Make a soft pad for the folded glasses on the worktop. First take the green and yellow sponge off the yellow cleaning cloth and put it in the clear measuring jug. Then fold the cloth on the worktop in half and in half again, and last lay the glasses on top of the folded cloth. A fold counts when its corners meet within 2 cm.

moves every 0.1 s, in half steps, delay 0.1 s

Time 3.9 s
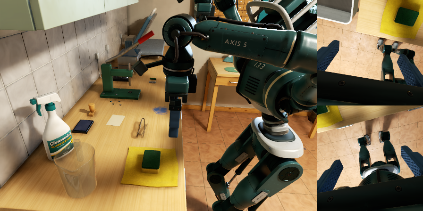C528 R539541464500600500507500600110e576506525 L510573362500600501506499600110e583526343

hold
L501500498
L502500494
L504500485501500502500
L506500473505498505500e519508485
L509504461507498506500e526510480
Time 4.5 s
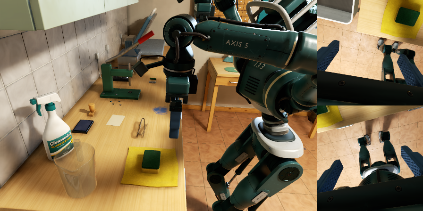C528 R539541464500600500507500600110e576506525 L511573359499600501506499600110e585527341

L513506454507500506500e532516476
L515510446508500509500e535524471
L518516443510500509500e540532468
L521526441512502510500e543538466
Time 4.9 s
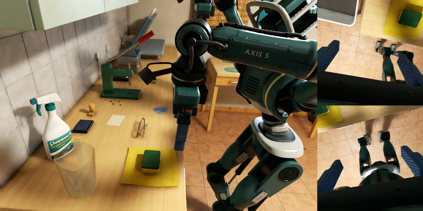C528 R539541464500600500507500600110e576506525 L514574349493599507505493600110e592532335

L520534443514504510500e541548464
L519542449515508513500e539556463
L516552457515510513500e536562467
L511562468517512513500e529570471
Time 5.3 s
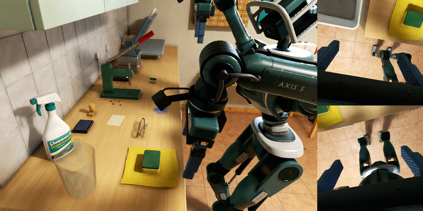C528 R539541464500600500507500600110e576506525 L518582338485597519511483598110e601544327

L505570481517516513500e522576475
L499574498518522511500e507578481
L492578512517526513500
L484578527515528513500
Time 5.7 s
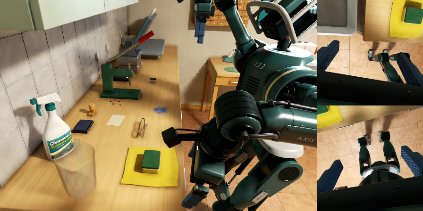C528 R539541464500600500507500600110e576506525 L519597336480592534526472592110e604560323

L478572542513532512500
Re500498500 L475572553511536512500e468572501
L469564564511540513500e465556507
L463556579508546517500e453546512
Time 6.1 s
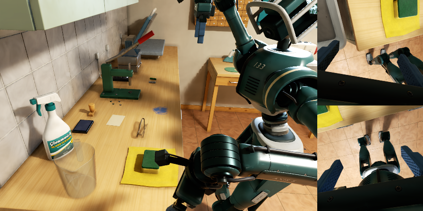C528 R539541463500600500507500600110e576506525 L514612344481587546549467581110e598575323

L462550589504546516500e448544516
L465538588502544515500e445536520
L467530588499546516500e440524522
L468522584498546516500e439512524
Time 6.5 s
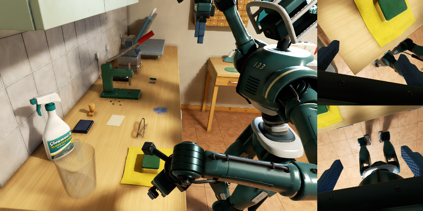C528 R539541464500600500507500600110e576506525 L506622363489583554577472558110e586582327

L471514579496544515500e441502525
L476510570494542515500e450496523
L478506562491540516500e454490522
L480502555490538514500e454486524
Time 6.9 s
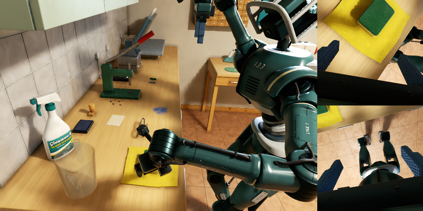C528 R539541464500600500507500600110e576506525 L500625379497585553594484530110e574582332

L483500547488534511500e458484523
L485498539488530511500e465484521
L487496532490526512500e472482517
L491496524491522510500e477482514
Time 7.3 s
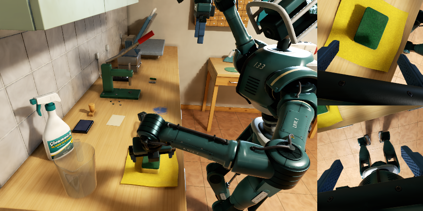C528 R539541464500600500507500600110e576506525 L497624389502589546600495507110e566578337

L493498519492518506500e480484513
L494498513495512505500e485488510
L495498509495508503500e492490506
L499498504498504501500
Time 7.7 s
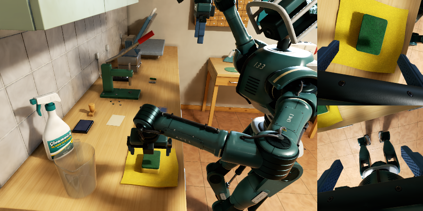C528 R539541464500600500507500600110e576506525 L495624393502591541600499495110e563575339

hold
hold
hold
L500522500500500500478
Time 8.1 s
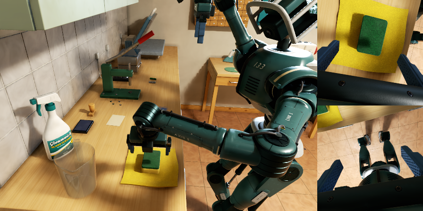C528 R539541464500600500507500600110e576506525 L495624393503591541600500494110e562575339

L500544500
L498556499
L498558499
L500560500
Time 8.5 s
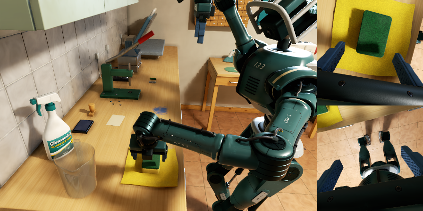C528 R539541464500600500507500600110e576506525 L495634393503591541600500494088e562579340

L500558500
L498546499499500502500
L498534499
L500518500
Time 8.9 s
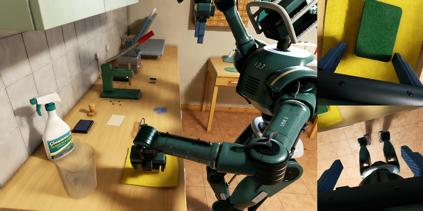C528 R539541464500600500507500600110e576506525 L495644393502591540600500494088e562583341

hold
hold
L500500500500500500460
L500500500500500500460
L500500500500500500460
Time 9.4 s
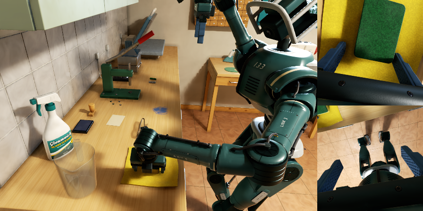C528 R539541464500600500507500600110e576506525 L495645393502591540600500494078e562583341

L500500500500500500468
hold
hold
hold
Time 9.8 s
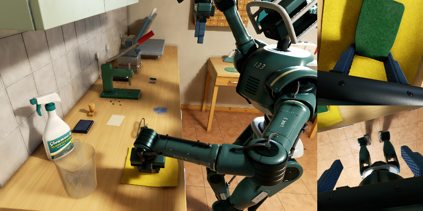C528 R539541464500600500507500600110e576506525 L495645393502591540600500494047e562583341

L500500500500500500497
hold
hold
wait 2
L500468500495504503500
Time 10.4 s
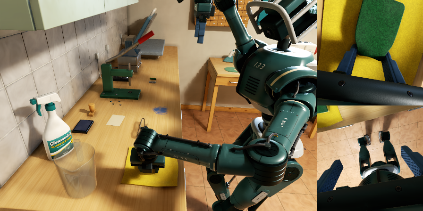C528 R539541464500600500507500600110e576506525 L495645393502591540600500494045e562583341

L497434497490510507500
L486406492481518515500
L477400487474526520500
L463408483469530522500
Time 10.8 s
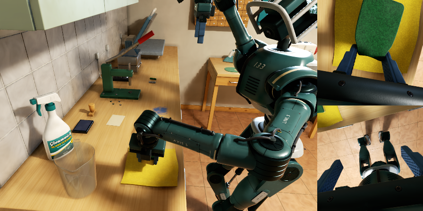C528 R539541464500600500507500600110e576506525 L492628391497596529598508481045e561577341

L454422481466532524500e473456521
L452434480466532524500
L450436479466532524500
L448438479466532526500
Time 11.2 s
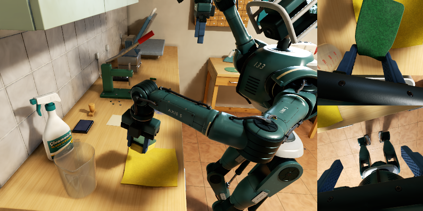C528 R539541464500600500507500600110e576506525 L482612387484599506588517455045e555568346

L445440480468532526500
L441442479466532526500
L436444476466532526500
L428448475466534526500
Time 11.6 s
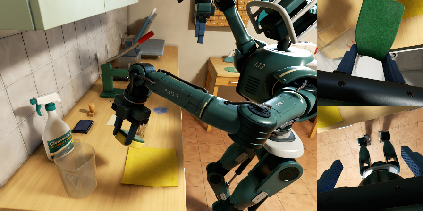C528 R539541464500600500507500600110e576506525 L469600382465593488571518431045e552563350

L418454473466532526500
L406464471468532526500e482484528
L396472471468532524500
L398480471471528523500
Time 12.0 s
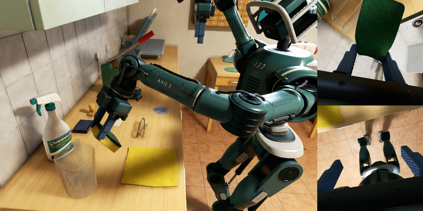C528 R539541464500600500507500600110e576506525 L450592376446581478549509414045e547560356

L410488474473524521500
L431494480481518517500
L450496486486514513500
L473498492
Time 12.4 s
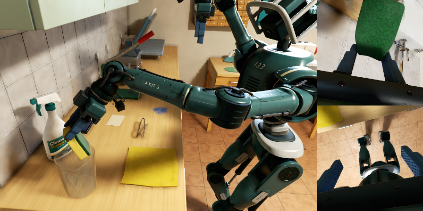C528 R539541464500600500507500600110e576506525 L435589372434570475536500407045e543561363

hold
hold
hold
L498520514500504500500
L497540526500506500500
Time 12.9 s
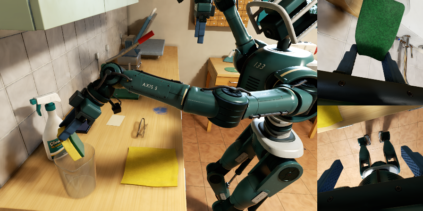C528 R539541464500600500507500600110e576506525 L434590372432569475535500406045e542562364

L498562522
L500576508
L500580500
L500576500e501528496
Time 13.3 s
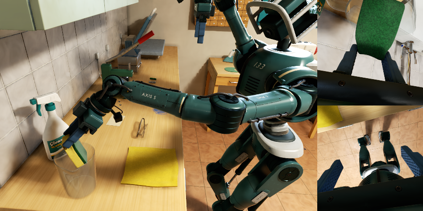C528 R539541464500600500507500600110e576506525 L433604375432570477533500405045e542569364

L500562500e500520500
L500546500
L500526500
hold
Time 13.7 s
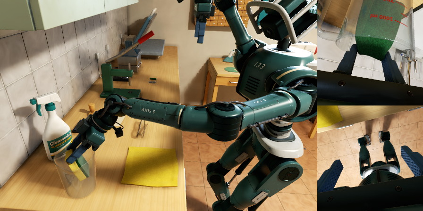C528 R539541464500600500507500600110e576506525 L433616375432570477533500405045e542572364

hold
hold
L500500500500500500519
hold
hold
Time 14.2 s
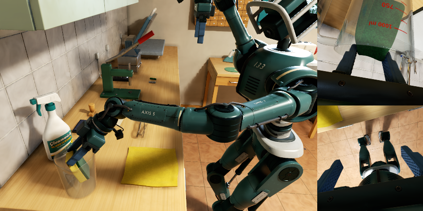C528 R539541464500600500507500600110e576506525 L433616375432569477533500405057e542572364

hold
hold
hold
hold
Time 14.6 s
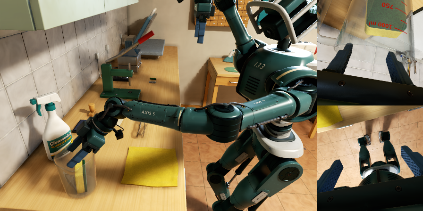C528 R539541464500600500507500600110e576506525 L433616375432570477533500405064e542572364

hold
hold
hold
hold
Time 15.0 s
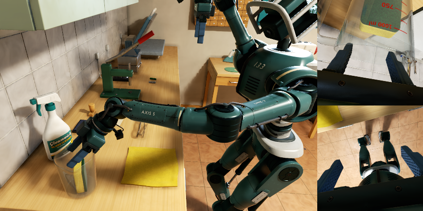C528 R539541464500600500507500600110e576506525 L433616375432570477533500405064e542572364

hold
R487526488497484503460 L510478503500500500480
R472554473494466507460 L523456507502498501500
R461578460491452508460 L546450507507488496500
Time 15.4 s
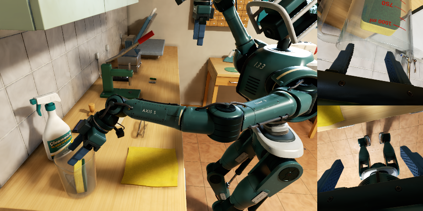C528 R536547461498600498495502600098e573508526 L436611376432569477533501406050e543570361

R453592451491444510460e452540495 L568462509513478489500
R450600448490438512460e448544492 L581486508519468485500
R450598450490438512464e446552491 L586508506522462481500
R450598448488438511500e445558489 L586520506524458480500
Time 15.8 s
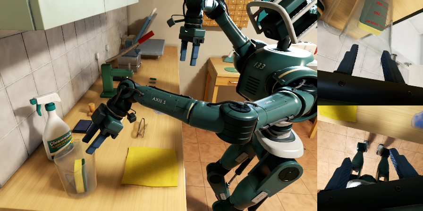C528 R526567451494599489453506588062e562518524 L451607378444578473552508415044e548567355

R450602448488438513500e446564487 L588522506526458480500
R451602447488438513500e449568483 L590522507526458480500
R451600447488438513500e450576478 L590522507527458479500
R450600448488436511500e453580474 L587524508527456479500
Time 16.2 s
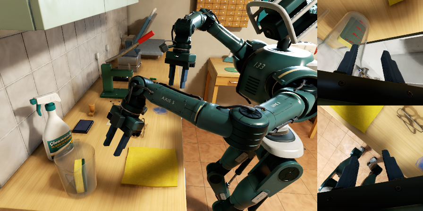C528 R516588439493597478419507558044e551532520 L470612379463590475576513437044e552568349

R452600449490438512500 L581528508524458480500
R450604448490442512500 L577538507524458480500
R451608447490446512500 L571550508527458479500
R450610450491458510500e480590445 L556564510524460480500e515520485
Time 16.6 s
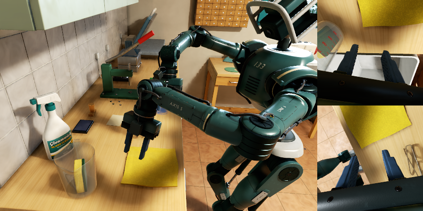C528 R506610428498595469402503517044e543552511 L486619381483597484593511465044e556571345

R451610453494470507500e491586435 L543572508524462482500
R458598459496484505500e498574433 L531570507521466483500
R464586465 L524564505516472486500
R472566475 L515550504513480491500
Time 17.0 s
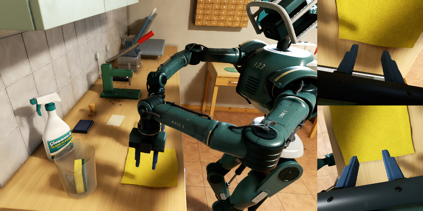C528 R498631419500594466400500502044e542568498 L493633382497600496599503490044e558576343

R480546484 L510536503508486494500
R490524493 L506518502505492497500
R497508497
hold
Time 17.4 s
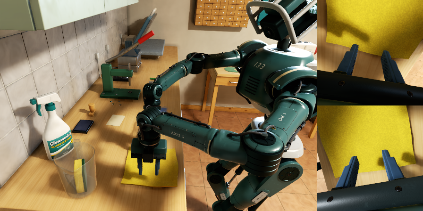C528 R495638417499594466400500503044e544573492 L495638382500600500600500497044e559578343

hold
R500502500 L498502501
R499514504 L497514503
R500528508 L498530508501500498500
R499540510 L495540509
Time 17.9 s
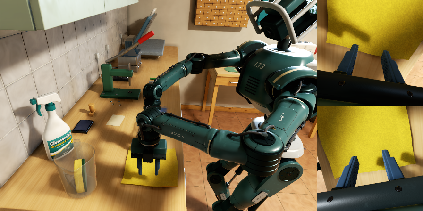C528 R495639418499594466400500503044e544575493 L494640383500600500600500497044e558579343

R500542508 L495544511
R500534508 L495536509
R498524506501502498500 L498526506
R499516504 L499516504
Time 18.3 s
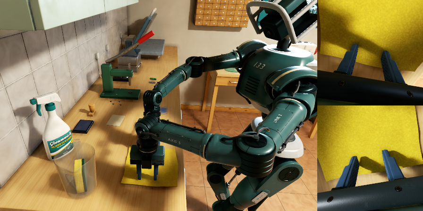C528 R495647419499594466400500503044e544579493 L493648385501600500600500497044e557582345

R500510500
L499510502
R500510500
L499508502
R500508500
hold
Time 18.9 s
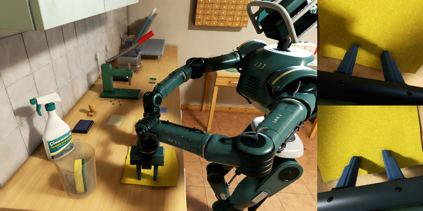C528 R495648419499594466400500504044e544579493 L493648385500600500600500497044e557582346

hold
R500508500502500501490 L500508500500500500490
R500508500502500501490 L500506500500500500490
R500508500500500500490 L500506500501500498490
R499508502501500498490 L501508498501500498490
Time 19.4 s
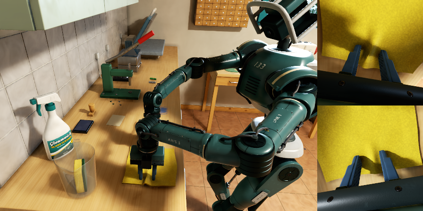C528 R495648419499594466400500504032e544579493 L493648385500600500600500497033e556582346

R499508502501500498490 L501508498500500500490
R500508500500500500490 L501506498500500500490
R500508500500500500490 L501506498500500500490
R500508500502500499492 L501508498500500500492
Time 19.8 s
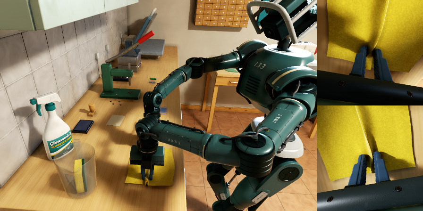C528 R495648419499594465400500504013e544579493 L493648385500600500600500497014e557582345

R499508502502500499493 L501508498501500498493
hold
hold
hold
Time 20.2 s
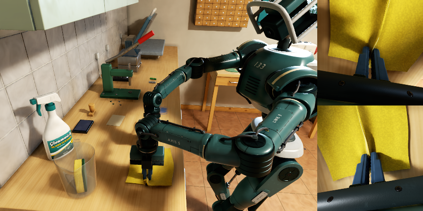C528 R495648419499594466400500503005e544579493 L493648385500600500600500497007e557582346

hold
R499508502500500500490
hold
hold
R498508501502500499500
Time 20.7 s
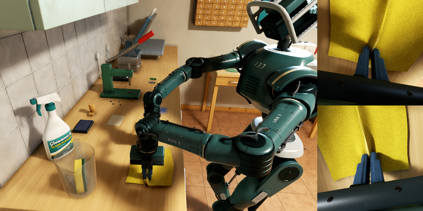C528 R495648419499594465400500503004e544579494 L493648385500600500600500497007e557582346

L501506498
hold
L501508498
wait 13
L501510498
hold
L501508498
hold
R500508500
hold
hold
hold
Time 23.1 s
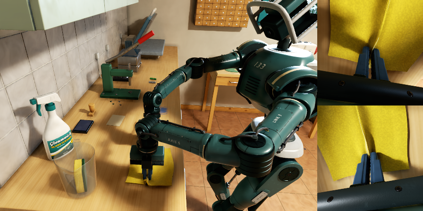C528 R495648419499594466400500503004e544579493 L493648386500600500600500497007e557582346

hold
hold
hold
R499508502
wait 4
L501506498
hold
L501508498
hold
L501508496
hold
hold
R489486501502500509500 L490484497499500510500
R479460500503500520500 L480460498498500520500
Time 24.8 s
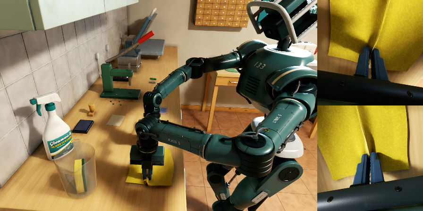C528 R494647419497594466400498503004e544579494 L493647385498600500600502497006e557582345

R468434501502500530500 L468434501500502531500
R463422500502500536500 L462422502500502535500
R452420501501500542500e497432518 L456420502501500542490
R457430498501500540500e502436513 L458432501501500542500
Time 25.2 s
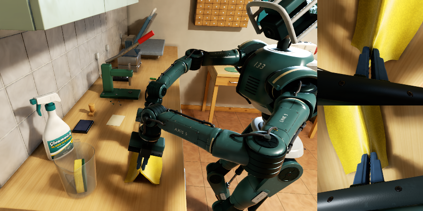C528 R486632419474591467404474503004e542567498 L485632386473596500596527497005e561578341

R490460499503500534500e501450517 L492462500501500534500
R530498498502500523500e501462519 L530498498502500521500
R557528497501498513500e502470515 L557530495
R569544499 L568544496500500500500
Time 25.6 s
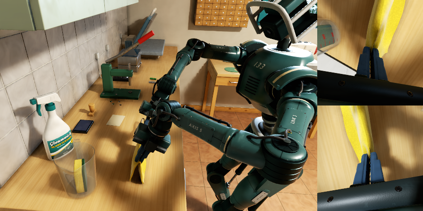C528 R490629419458585467410457502004e543558501 L489629385457590501590543497004e569577335

R573552498500500492500 L574550496498500491500
R573550498499502483500 L573550498500500485500
R571548497500500479500 L571552497499500481500
R563544497499500481500e498514499 L563546497499500481500
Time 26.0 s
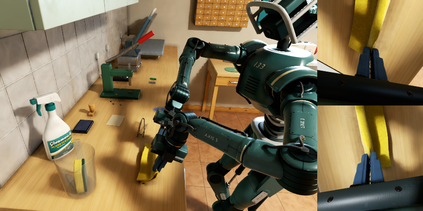C528 R506639419466588467406465503004e542560503 L504640385465594501594535497004e576579331

R550536500501500484500 L549534497498500485500
R537526500501500488500 L536524498499500489500
R519514499 L519514499500500494500
R506504500499500498500
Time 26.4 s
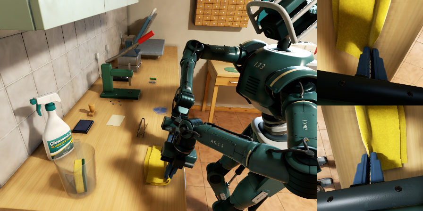C528 R514645419473591467404473503004e542562502 L512645385472596500596528497004e578579330

R500500500
L500500500
R500500500500500500531 L500500500501500498531
R500500500
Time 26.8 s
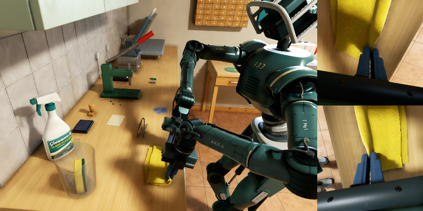C528 R514645419474591467404473503006e542562503 L512645385473596501596527497006e578579330

hold
hold
hold
hold
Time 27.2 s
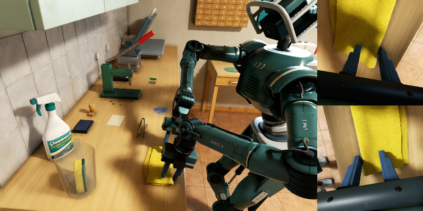C528 R514645419474591467404473503035e542562503 L512645385473596501596527497035e578579330

hold
hold
R506470508 L506470500500500500521
R513436520 L510440503500494500500
R520410541e508434552 L501432513502476499500
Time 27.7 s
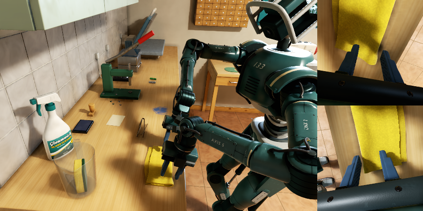C528 R515638421474591467404473503035e542557506 L513639385473596500596527499050e579578329

R524404561502500499500e514426568 L487444523506456493500e460488516
R524400576503500497500e521428581 L477458529509444492500
R529406587508500494500e527438587 L475472528509442492500
R537418598514502487500e531448582 L480484526509442492500
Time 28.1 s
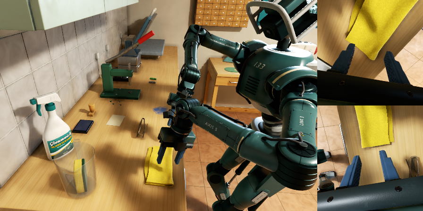C528 R520618436475592469403475503035e546543522 L509630390479598496591521535056e570576334

R539430603522502481500e534456572 L483494522507442491500
R542440608527502477500e533462561 L486504521507442491500
R544448608528504475500e532470555 L490510522509442492500
R541456597527504477500e529474546 L490512520509440492500
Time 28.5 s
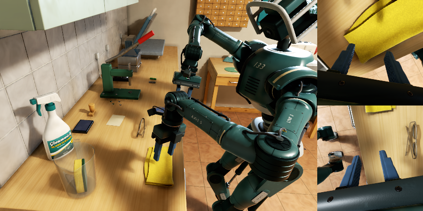C528 R528605458488598486401488502035e553534537 L506630395487599495570513571056e562577340

R535464583524502480500e526480534 L490514520509440492500
R526470563519502485500 L490514520508442494500
R518480545513502489500 L490512520508442494500
R510490524 L490510520508446494500
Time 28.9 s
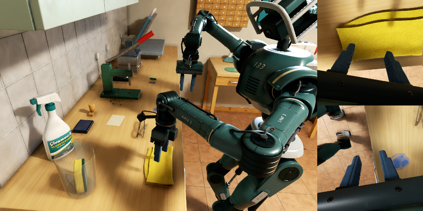C528 R534598472499600499400499503035e558531543 L504632399495600496534505594056e557580344

R502498509503500497500 L491510516506452493500
R500500500 L492508512505462495500
L495504509503474497500
L498502506502488499500
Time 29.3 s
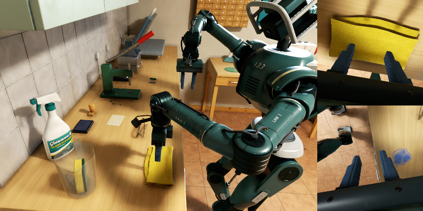C528 R535598473500600500400500503035e558531543 L503634402499600499506501600056e555582347

hold
hold
L513506512
L527512529
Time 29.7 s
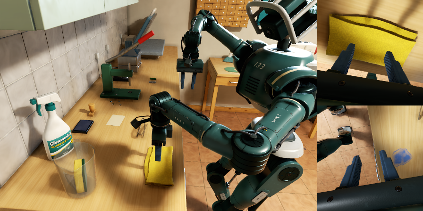C528 R535598473500600500400500503035e558531543 L504635403499600500504500600056e555582347

L539516540
L540518543501502498500e493504509
L542522543
L537524539500502500500
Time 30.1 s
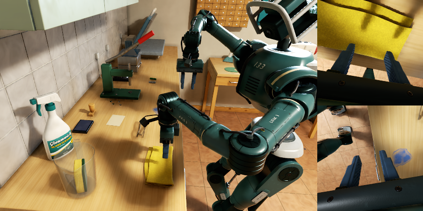C528 R535598473500600500400500503035e558531543 L512638412500600500505500600056e554584349

L524526524500502500500
L510526509
L501526502
L498520501
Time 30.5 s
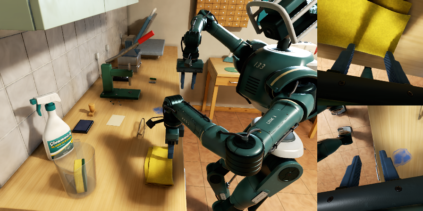C528 R535598472500600500400500503035e558531543 L515644415500600500506500600056e554586350

L496510501500498500500
L494504500500494500500
L490500499500492500500
L488500499500490500500
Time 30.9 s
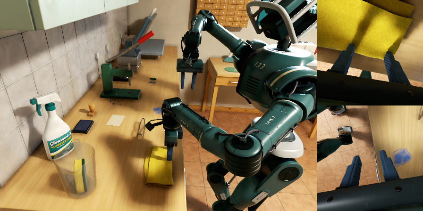C528 R535598473500600500400500503035e558531543 L514645415500600500503500600056e553587351

L485500500500490500500
L487500501500492500500
L492498500
L498494499
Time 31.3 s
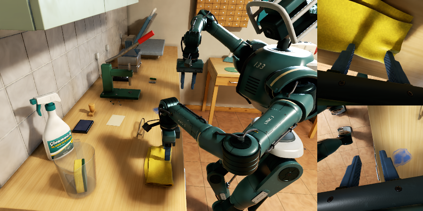C528 R535598473500600500400500503035e558531543 L511645415500600500497500600056e552587352

L500484500
L499474498
L490468491500506500500
L482468482500514500500
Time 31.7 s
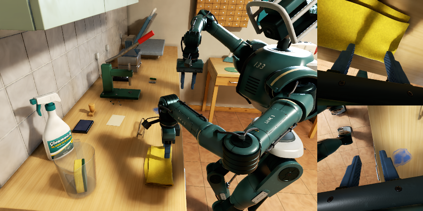C528 R535598473500600500400500503035e558531543 L511640414500600500499500600056e552585351

L471472469500514500500
L468478460
L465484455
L467488455
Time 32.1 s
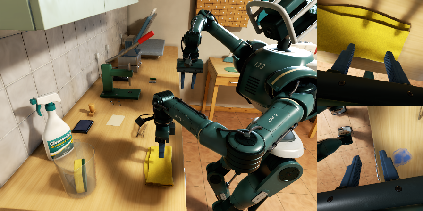C528 R535598473500600500400500503035e558531543 L504635406500600500505500600056e553583349

L475492464
L484496475
L491498489
hold
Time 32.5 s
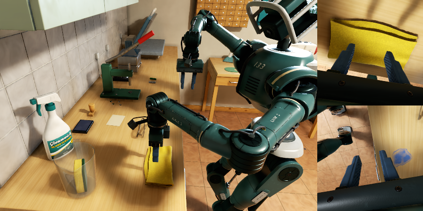C528 R535598473500600500400500503035e558531543 L500634401500600500505500600056e554582348

L500500500
hold
L500502500
L502516501500498500500
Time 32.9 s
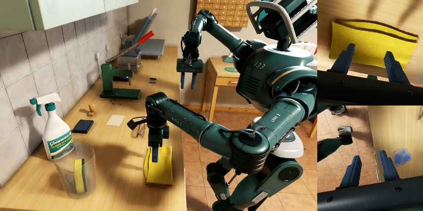C528 R535598473500600500400500503035e558531543 L500634401500600500505500600056e554582348

L502534501
L504546499500498500500
L502548499
L502540501
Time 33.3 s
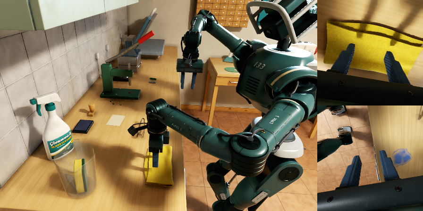C528 R535598473500600500400500503035e558531543 L501643401500600500503500600056e555585348

L500530500
L500518500500498500500
L500510500
L500508500
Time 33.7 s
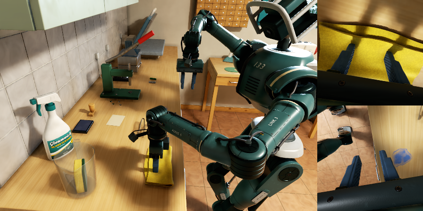C528 R535598473500600500400500503035e558531543 L501647401500600500503500600056e555587348

hold
hold
L502508499
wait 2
L500508500500500500490
L500508500500500500490
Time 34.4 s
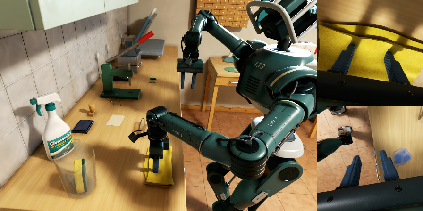C528 R535598473500600500400500503035e558531543 L501647401500600500503500600056e555587348

L502506499501500498490
L502508499499500498490
L502508499498500499490
L502508499500500500490
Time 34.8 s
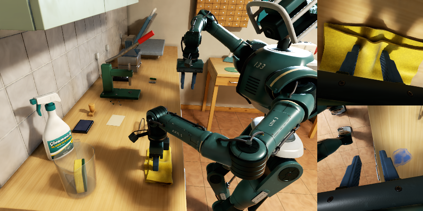C528 R535598473500600500400500503035e558531543 L501647401500600500503500600035e555587348

L501508498501500498490
L501508498501500498490
L501508498498500499490
L502508499498500499491
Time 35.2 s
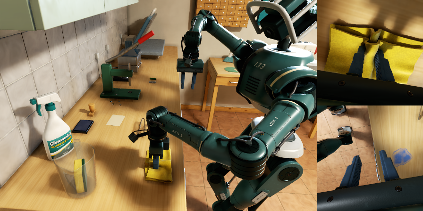C528 R535598473500600500400500503035e558531543 L501647401500600501503499600017e555587348

L502508499500500500492
L502508499501500498493
L502508499501500498494
L501508498499500498495
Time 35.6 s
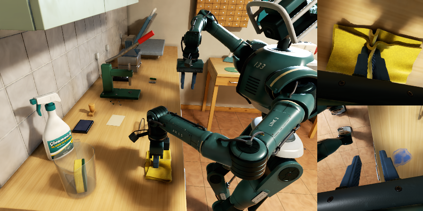C528 R535598473500600500400500503035e558531543 L501647401500600500503500600009e555587348

L502508499498500499495
hold
hold
L502508499501500498500
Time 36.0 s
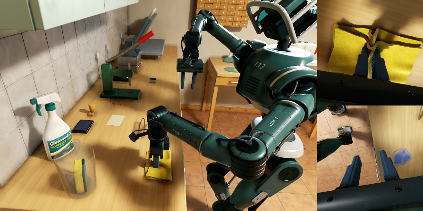C528 R535598473500600500400500503035e558531543 L501647401499600500503500600008e555587348

hold
L502510499
hold
hold
L503486490490500499500
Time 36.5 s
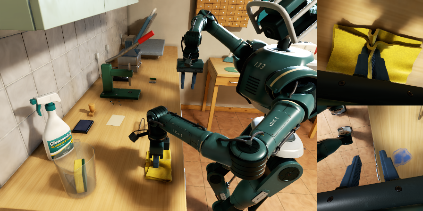C528 R535598473500600500400500503035e558531543 L501647401499600500503500600008e555587348

L502460480480500498500
L499436468469498500500
L501428461463498500500
L501436452458500501500
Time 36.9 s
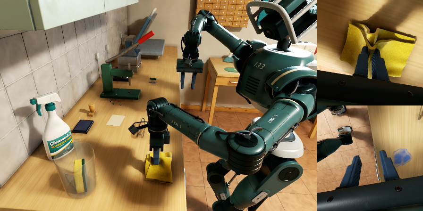C528 R535598473500600500400500503035e558531543 L501636395500598481502519598008e553582350

L498450448456500500500e481458515
L497458445454500500500e481450517
L498462449454500501500e483444516
Re500502500 L501480475460500501500e477456529
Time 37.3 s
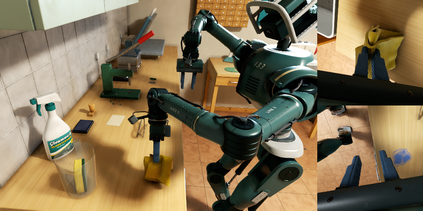C528 R535598473500600500400500503035e558531543 L501626384499587451503549587008e549572352

Re500502500 L500500506468500501500e469472543
Re500500500 L501518542482500499500e465482557
L502530567492500500500e462486566
L503530578e466482569
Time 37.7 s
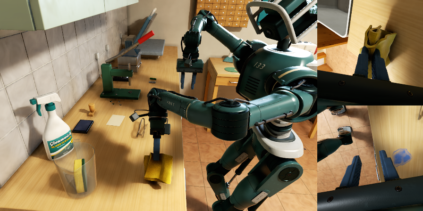C528 R535598472500600500400500503035e558531543 L501629390499579438502562579008e542567363

L504528582e468478576
L502526582504500499500e472482575
L502530582509500498500e480496565
L502540575517500499500e488510542
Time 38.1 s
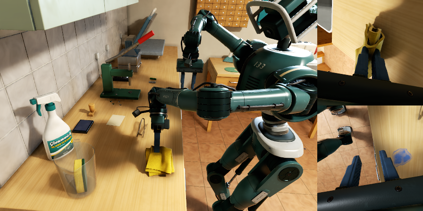C528 R535598473500600500400500503035e558531543 L501635408499580441502559580008e536564379

L503546563523500500500
L501540548525502501500
L501530534519502499500
L501516517513500499500
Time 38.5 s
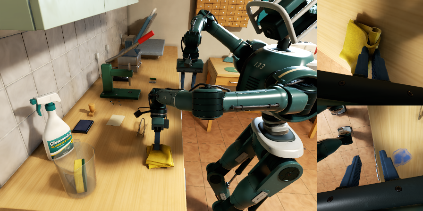C528 R535598473500600500400500503035e558531543 L502643418499588453503547588008e535569381

L500506506
R500500500
L500500500
L500500500500500500532
hold
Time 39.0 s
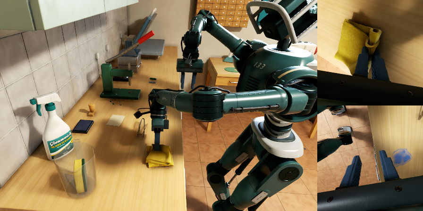C528 R535598473500600500400500503035e558531543 L502644419499589455503545589008e536569381

hold
hold
hold
hold
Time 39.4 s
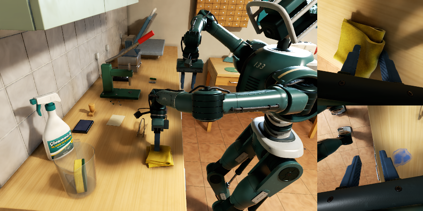C528 R535598473500600500400500503035e558531543 L502644419499589455503545589040e536569381

hold
hold
L500474508500500500530
L499448518500502500500
L493438531502518499500
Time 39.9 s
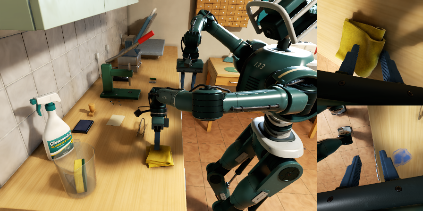C528 R535598473500600500400500503035e558531543 L502639421499589455503545589050e535567382

L487444538503534497500
L483460539505546495500
L479476538506550493500e501478511
L478484535506552493500
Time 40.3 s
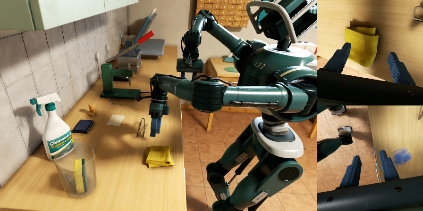C528 R535598473500600500400500503035e558531543 L498630429489591460531541586070e535562384

L478486535505554495500
L479486536505554495500
L479486536505554495500
L479488536505552495500
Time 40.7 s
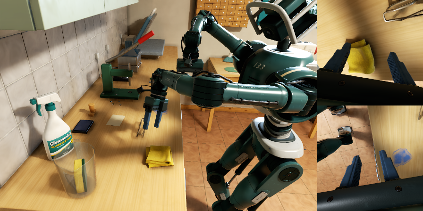C528 R535598473500600500400500503035e558531543 L494627436479593470564536568070e535560385

L479490536505552495500
L478496542505554495500e498500508
L478504548505554495500e496504513
L476516554506554493500e494514521
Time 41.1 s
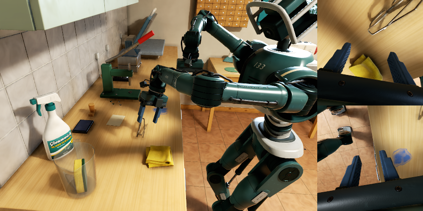C528 R535598473500600500400500503035e558531543 L489626445473595483586531540070e535560387

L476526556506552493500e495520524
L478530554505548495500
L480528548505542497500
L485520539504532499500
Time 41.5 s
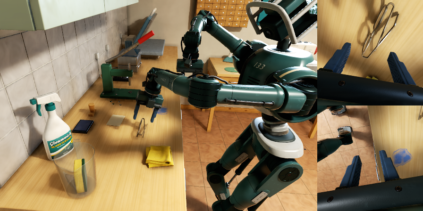C528 R535598473500600500400500503035e558531543 L484631457474596497596526508070e534565392

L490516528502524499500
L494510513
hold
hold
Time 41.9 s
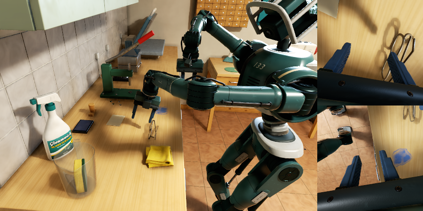C528 R535598473500600500400500503035e558531543 L483634460474597500597526498070e534568395

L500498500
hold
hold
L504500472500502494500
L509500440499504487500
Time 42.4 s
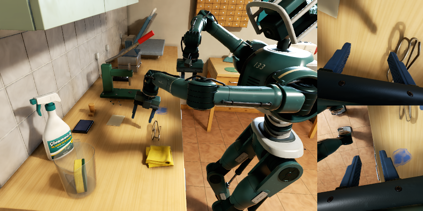C528 R535598473500600500400500503035e558531543 L483634460475597500597525498070e534567393

L509500415501504484500
L511500403500504479500e514496427
L512500399500504479500e515494432
L513500402498502479500
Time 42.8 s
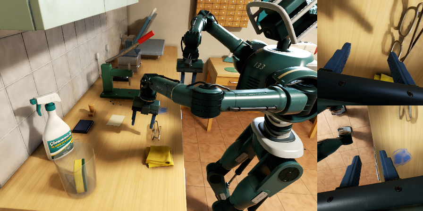C528 R535598473500600500400500503035e558531543 L485634442487599501599513495070e536567378

L513512410499502481500
L509528426498502485500
L504536455498502491500
L503536482
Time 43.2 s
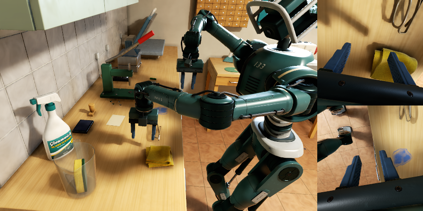C528 R535598472500600500400500503035e558531543 L487637424499600500600501494070e539570370

L501530496
L501524498
L499514498
L500504494
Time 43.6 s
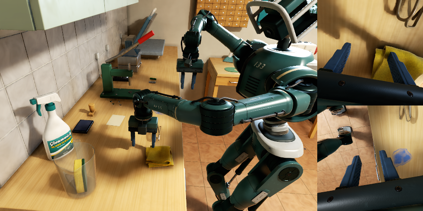C528 R535598473500600500400500503035e558531543 L488643423500600500600500493070e539573370

L501500488
L502500486
L502500486
L503500488
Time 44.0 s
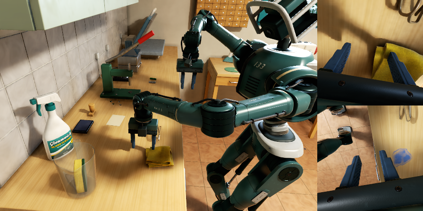C528 R535598473500600500400500503035e558531543 L488643421500600500600500493070e540573368

L502498492
L499492498
L500482500
L500474500e501482496
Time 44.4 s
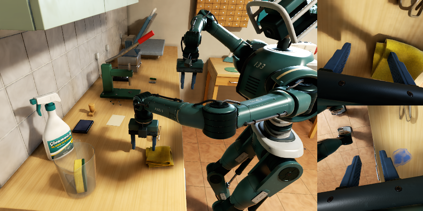C528 R535598473500600500400500503035e558531543 L488642419500600500600500493070e541572367

L500466492e504474493
L504462480e506478485
L507466462
L507474446
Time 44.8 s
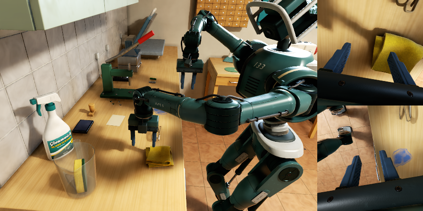C528 R535598473500600500400500503035e558531543 L489635417500600500600500493070e543568363

L508486442
L510492444
L508496457
L504498470
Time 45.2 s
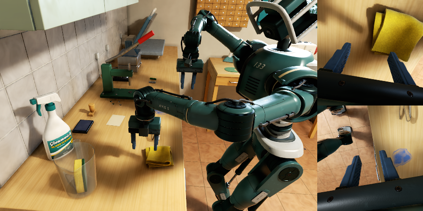C528 R535598473500600500400500503035e558531543 L490632405500600500600500493070e548567355

L502500486
hold
L500500500
hold
L500500500500498500540
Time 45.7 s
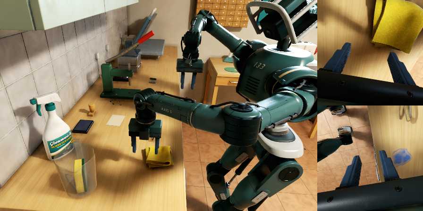C528 R535598473500600500400500503035e558531543 L491632402500600500600500493070e548567354

L503502503500482500500
L506504508500466500500
L509504511500452500500e499492502
L513504514500442500500
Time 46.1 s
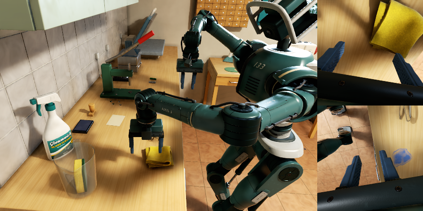C528 R535598473500600500400500503035e558531543 L492632403500600500599500515101e548567354

L515504515501438498500
L513506514501438498500
L513506514500438500500
L513506514500436500500
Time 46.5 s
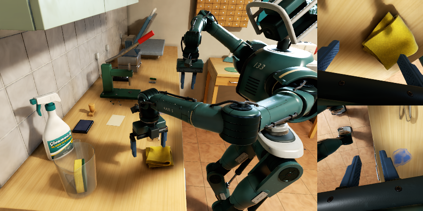C528 R535598473500600500400500503035e558531543 L495634406500600500582500557110e548567354

L513506512500436500500e500498500
L513506514500438500500e499492502
L513506514500440500500
L513506514500438500500
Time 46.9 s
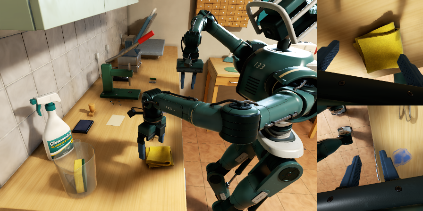C528 R535598473500600500400500503035e558532543 L498635409500600500548500588110e548566355

L511504512500442500500
L511504512500450500500
L508504509500462500500
L505502505502472501500
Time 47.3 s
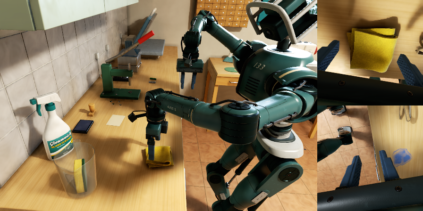C528 R535598473500600500400500503035e558532543 L500636412500600500513500599110e548567355

hold
L502500501500496500500
hold
hold
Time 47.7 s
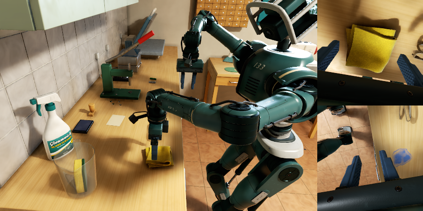C528 R535598473500600500400500503035e558532543 L500636412500600500506500600110e548567355

L497518497504500499500
L495538495509500498500
L496548493
L497540497504500501500e500514500
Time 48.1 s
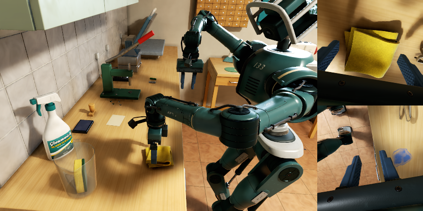C528 R535598472500600500400500503035e558532543 L500642411501600504506496600110e548571354

L500532500500500500500e496506505
L499522502496500501500
L499514502
hold
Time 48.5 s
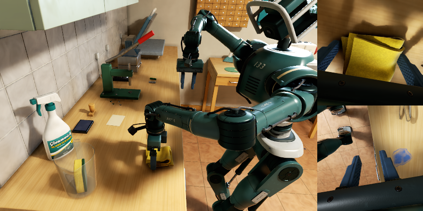C528 R535598473500600500400500503035e558531543 L499647411500600503506497600110e547572355

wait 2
L500500500500500500490
L500500500500500500490
L500500500500500500490
L501502498500500500494
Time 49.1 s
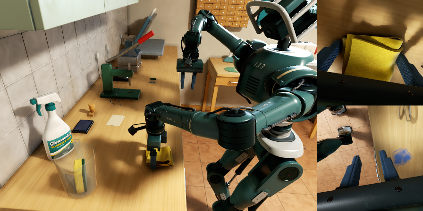C528 R535598473500600500400500503035e558531543 L499647411500600503506497600099e547572355

hold
hold
L500500500
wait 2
L500500500498500499511
hold
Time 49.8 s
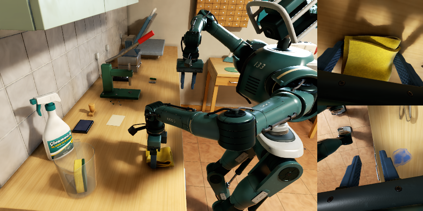C528 R535598473500600500400500503035e558531543 L499647411500600503506497600095e547572355

hold
hold
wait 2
L500476500502500501500
L500452500502504501500
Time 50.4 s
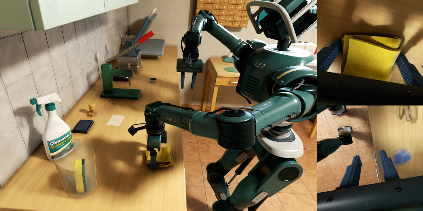C528 R535598473500600500400500503035e558531543 L500647411501600502506498600105e548571355

L499446498502518501500
L497456495500536500500
L495472495500552500500
L493486494499558502500
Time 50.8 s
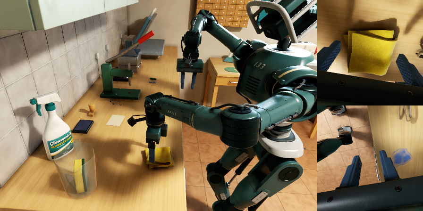C528 R535598473500600500400500503035e558531543 L499637411501600503524497597105e549568353

L494492492498562501500e499492502
L494494492498562501500
L494492492499562502500
L494494492499560502500
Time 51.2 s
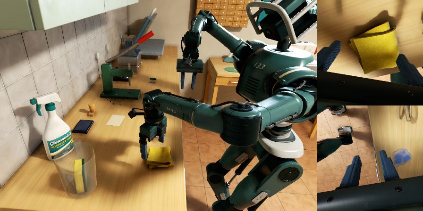C528 R535598473500600500400500503035e558532543 L498635409501600502564498577105e549567353

L494494492498562501500
L494494492498562499500
L494494492500562500500e500496500
L494494492499560502500e500492500
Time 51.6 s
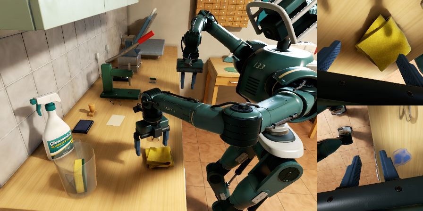C528 R535598473500600500400500503035e558531543 L496633407501600501591499540105e549567353

L494494492499556502500
L493494494499550502500
L495496495499538502500
L497496497498526501500
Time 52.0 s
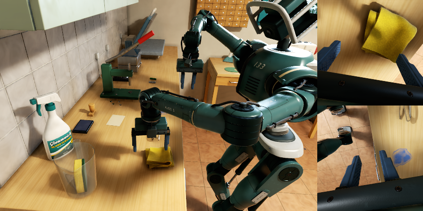C528 R535598473500600500400500503035e558531543 L495632406500600501600500502105e549567353

L499498498498514499500
L500500500500504500500
hold
L500500500
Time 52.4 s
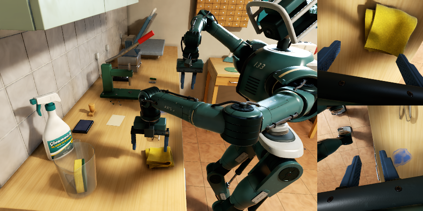C528 R535598473500600500400500503035e558531543 L495632406500600500600500494105e549567353

L502500499499500502460
L517504499499496510460
L534506497500494523460
L549508495499492533460
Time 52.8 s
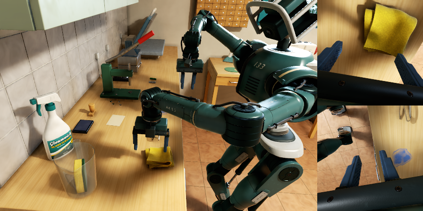C528 R534598473500600500400500503035e558531543 L497632405495600500600505495090e552567349

L557508495500490537460
L559510496499488539460e549502453
L559512496499490539460
L551516498500492535468
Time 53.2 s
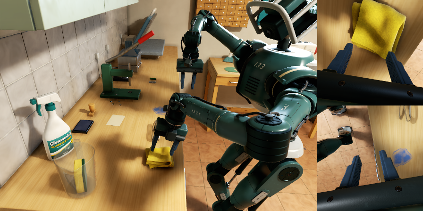C528 R535598473500600500400500503035e558531543 L509634404467594498594533502054e563568339

L537524496500492529500
L513530498501494519500
L494532498
L484530498499500502500
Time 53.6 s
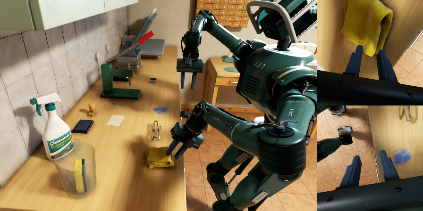C528 R535598473500600500400500503035e558531543 L515639404451587496587550507027e565572337

L484526498
L492516500
hold
hold
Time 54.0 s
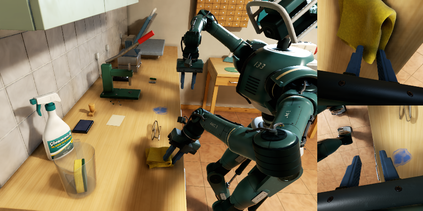C528 R535598473500600500400500503035e558531543 L513644403450587496586550507027e564574338

L500500500500500500490
L500500500500500500490
L500500500500500500490
L500500500500500500491
L500500500500500500492
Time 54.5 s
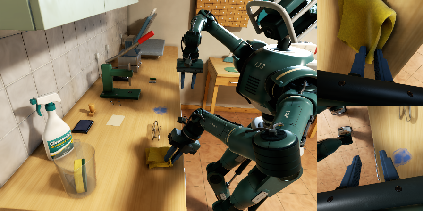C528 R535598473500600500400500503035e558531543 L513644403450587496586550507017e564574338

L500500500500500500493
hold
hold
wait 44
L500494500500498500500
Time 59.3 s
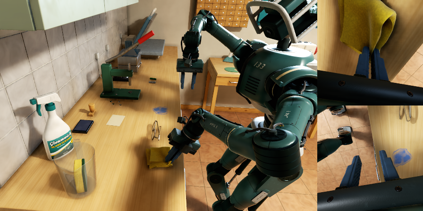C528 R535598473500600500400500503035e558531543 L513644404450587496586550507006e564574338

L502488501
L504484499500494500500
L505486497500490500500
L507492498500488500500
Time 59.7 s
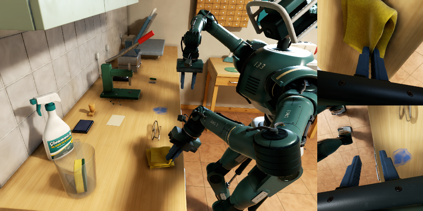C528 R535598473500600500400500503035e558531543 L513641403451587494586550510006e564573338

L507496498500490500500
L507500498500492500500
L504502499500494500500
hold
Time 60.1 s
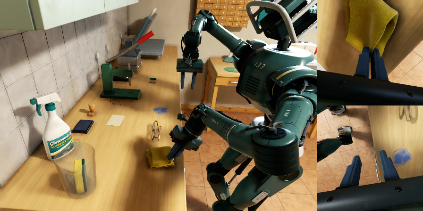C528 R535598473500600500400500503035e558531543 L515641403451587491585550516006e563573338

hold
hold
L501504498
L501506498
L501508498
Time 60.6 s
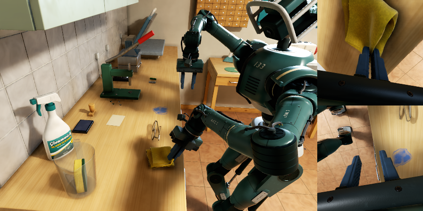C528 R535598473500600500400500503035e558531543 L515641403451587491585550516006e563573338

L500508500
hold
hold
hold
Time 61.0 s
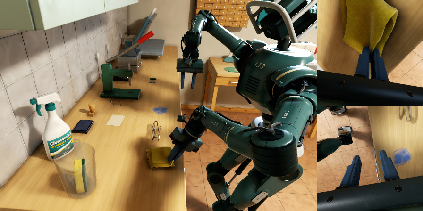C528 R535598473500600500400500503035e558531543 L515642403451587491585550516006e563574338

L500500500500498500519
hold
L500500500500500500500
hold
hold
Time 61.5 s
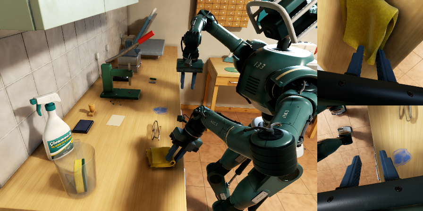C528 R535598473500600500400500503035e558531543 L515642403451587490585550516025e563574339

hold
R506498529 L508474500500500500540e503482497
R514496562 L514448508501500498540
R521492589 L506438537502504494540
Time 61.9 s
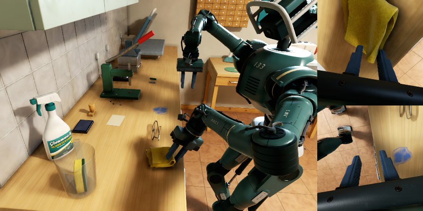C528 R536597478500600500400500503035e560532549 L516637403451587491585550516037e564571338

R522492600e558510583 L492450566501508490533
R518494597 L474468584500510485500
R519494588 L467480595501512484500
R516494569 L464490598502512484500e435486581
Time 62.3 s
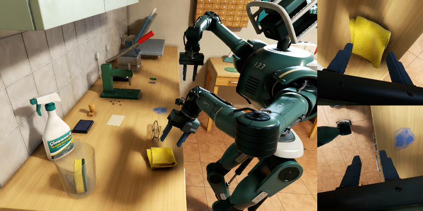C528 R540596498500600499400500503035e572535566 L512629419459591494591541511070e551567350

R512496547 L464496596502512484500
R506498523 L466504596502512486500
L470512598501510488500
L473518588503508490500
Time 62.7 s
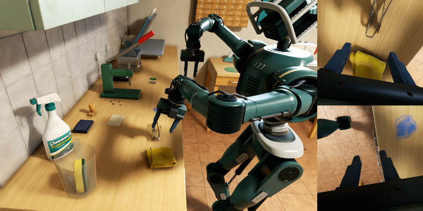C528 R542595505500600500400500503035e577538571 L505630440469595498595531503070e540567368

R498500499 L478520577503508490500
L484516558502506494500
R500500500 L489512540501504496500
L494506521
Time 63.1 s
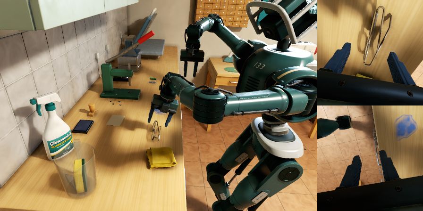C528 R542595505500600500400500503035e577538571 L501633453474597500597526499070e536570381

L498502506
hold
hold
hold
hold
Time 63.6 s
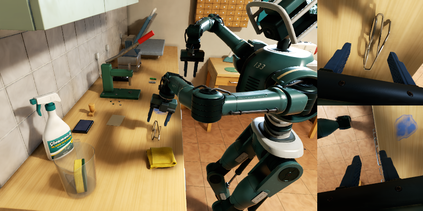C528 R542595505500600500400500503035e577538571 L501634454474597500597526499070e535570382

L500506500
L500510500e499500504
L499512502e499500504
L499510502e499500504
L500512500
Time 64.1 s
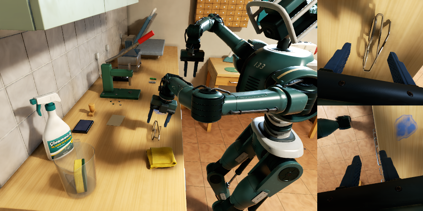C528 R542595505500600500400500503035e577537571 L501636454474597500597526499070e535570382

L500512500499500502500
L500514500
L500512500
L500510500
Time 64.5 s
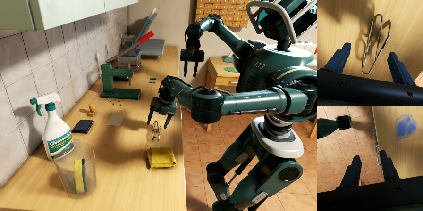C528 R542595505501600500400501503035e577537571 L501638454474596500596526499070e535572382

L500512500
L500512500
L500512500
L500512500
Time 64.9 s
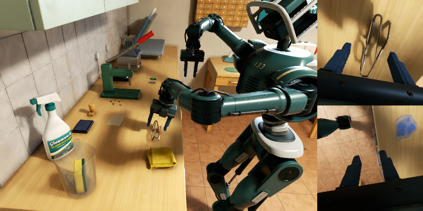C528 R542595505501600500400501503035e577537571 L501641454474596500596526499070e535573383

L500512500
L500512500
L500512500
L500512500
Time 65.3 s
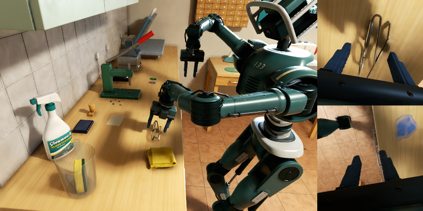C528 R542595505500600500400500503035e577537571 L501643454474596500596526499070e535574383

L500510500
L500508500
hold
L500502500
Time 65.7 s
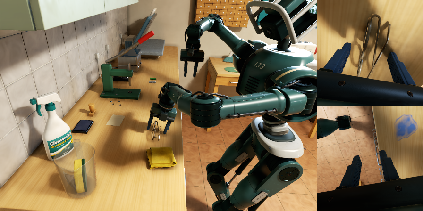C528 R542595505500600500400500503035e577537571 L501645454474596500596526499070e535575383

hold
hold
L500500500500498500497
L500500500500498500497
L500500500500500500497
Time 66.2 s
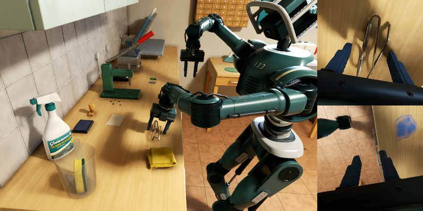C528 R542595505500600500400500503035e577537571 L501645454474596500596526500067e535575383

hold
L500500500500500500497
hold
L500500500500500500497
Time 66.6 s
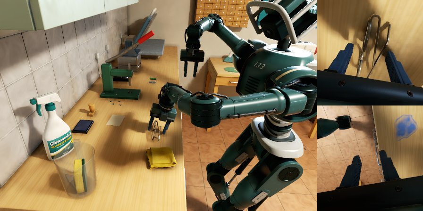C528 R542595505500600500400500503035e577537571 L501645454474596500596526500061e535575383

hold
L500500500500500500497
hold
L500500500500500500497
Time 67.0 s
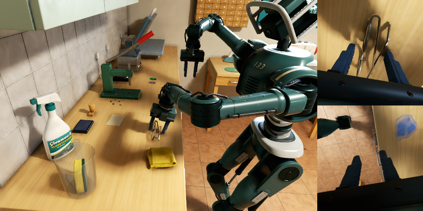C528 R542595505500600500400500503035e577537571 L501645454474596500596526500055e535575383

hold
L500500500500500500497
hold
L500500500500500500497
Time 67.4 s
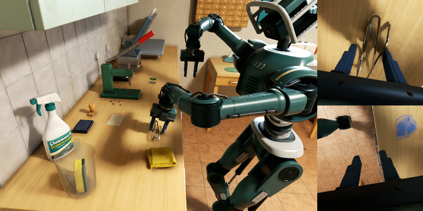C528 R542595505500600500400500503035e577537571 L501645454474596500596526500049e535575383

hold
L500500500500500500497
hold
L500500500500500500497
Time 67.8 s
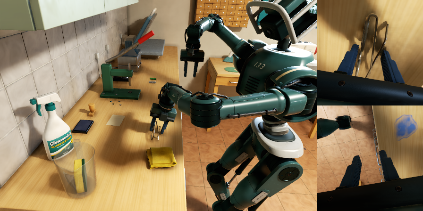C528 R542595505500600500400500503035e577537571 L501645454474596500596526500043e535575383

hold
L500500500500500500497
hold
L500500500500500500497
L500500500500500500497
L500500500500500500497
L500500500500500500497
L500500500500500500497
L500500500500500500497
L500500500500500500497
L500484500500500500497
L500458500500500500497
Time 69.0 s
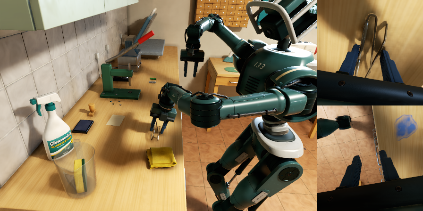C528 R542595505501600500400501503035e577537571 L501645454474596500596526500040e535575383

L500436492500504500497
L503426476500512500497
L506438450500524500497e517464440
L509464426501536498500e530476415
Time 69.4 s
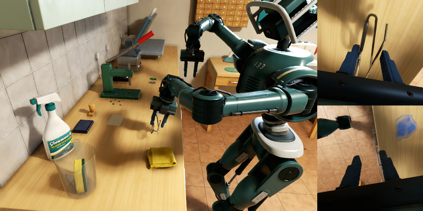C528 R542595505500600500400501503035e577537571 L501632451473596502596527494040e537568375

L511486410501544498500e543488400
L514498408499544498500
L512494408498544499497
L512498406500544500497
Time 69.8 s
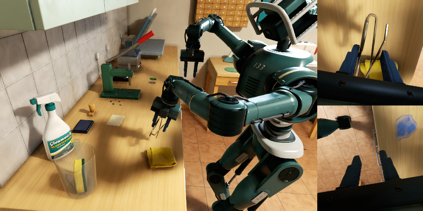C528 R542595505500600500400500503035e577538571 L504629432476597509590526465040e547567355

L511508410500540500497
L511518418498532499497
L510526436499522498497
L506524456500512500497e531504471
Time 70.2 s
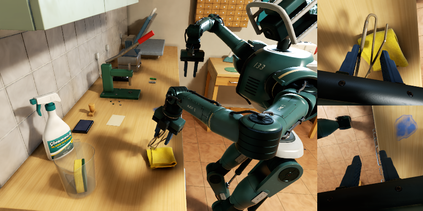C528 R542595505500600500400500503035e577538571 L506631414479597515578526443040e559570342

L501520473500504500497
L501510490500502500497
L501504498498500499497
L500498500498500499497
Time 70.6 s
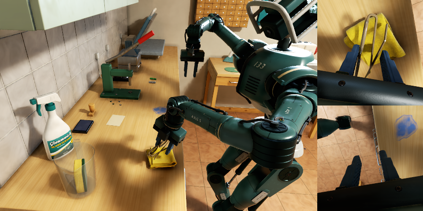C528 R542595505501600500400501503035e577537571 L507634409480597516575526440040e562570340

L499498502500500500497
L498504501502500501497
L500516500
L500524500
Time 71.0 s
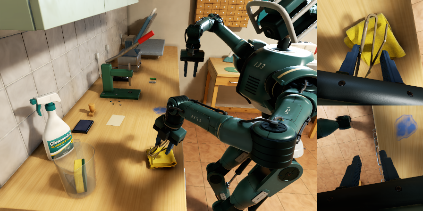C528 R542595505501600500400501503035e577537571 L507635409480597516575526440040e561570340

L500526500
L499520502500500500497
L500510500499500502497
L500502500500500500497
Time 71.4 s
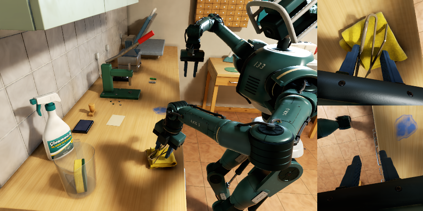C528 R542595505500600500400500503035e577537571 L507639410480597516575526440040e561572340

hold
L500500500500500500497
L500500500500500500497
L500500500500498500524
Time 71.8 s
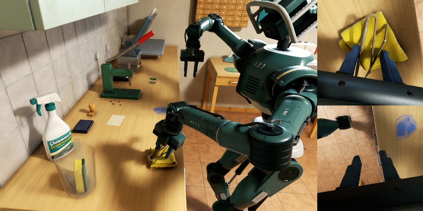C528 R542595505500600500400500503035e577537571 L507640410480597516575526439040e561572340

hold
L500500500
hold
hold
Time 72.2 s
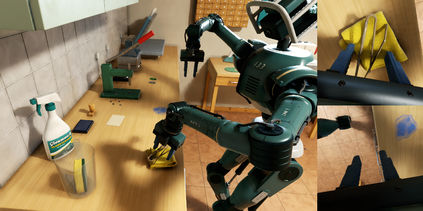C528 R542595505500600500400500503035e577537571 L507639410480597516576526440064e561572340

hold
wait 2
L505478495500502500500
L510456493
L514440487
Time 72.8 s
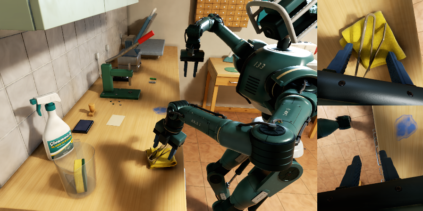C528 R542595505501600500400501503035e577537571 L508635409480597517575526440064e563570339

L521438483499500498500
L532434469495502495500
L544434456492502491500
L552432448491500487500
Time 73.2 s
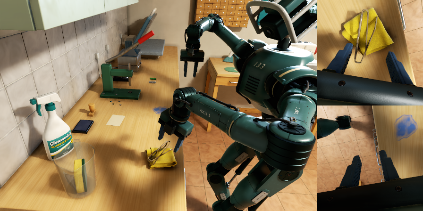C528 R542595505501600500400501503035e577537571 L514621403483598514576522438064e569566334

L558432444490500485500
L558434442487500486500e541478480
L560436442487500486500
L555440445489500487500
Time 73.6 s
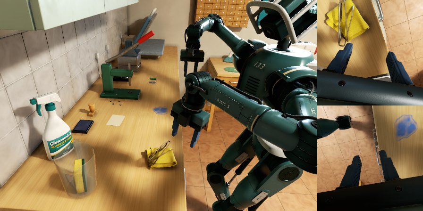C528 R542595505501600500400501503035e577537571 L526607390492600506577510437064e578562330

L547448451491500487500
L536458462493500490500
L526472476494500492500
L512486487
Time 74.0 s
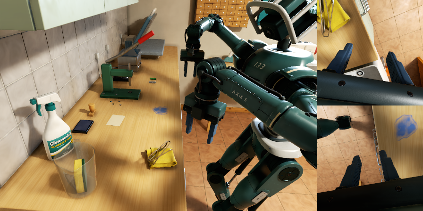C528 R542595505500600500400500503035e577537571 L534598382499600501578501437064e584562327

L504496495
hold
hold
hold
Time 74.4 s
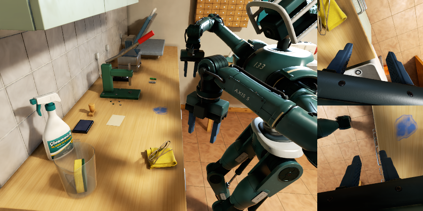C528 R542595505500600500400500503035e577537571 L535597382500600500578500437064e584562327

hold
L500500500
hold
hold
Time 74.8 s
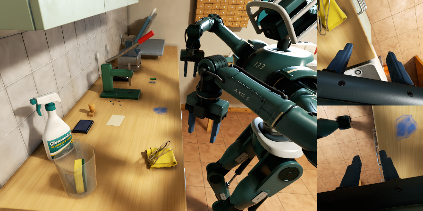C528 R542595505500600500400500503035e577537571 L535597382500600500578500437064e584562327

hold
hold
hold
hold
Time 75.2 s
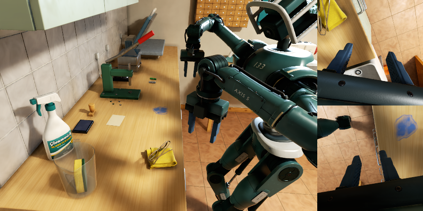C528 R542595505500600500400500503035e577537571 L535597382500600500578500437064e584562327

done
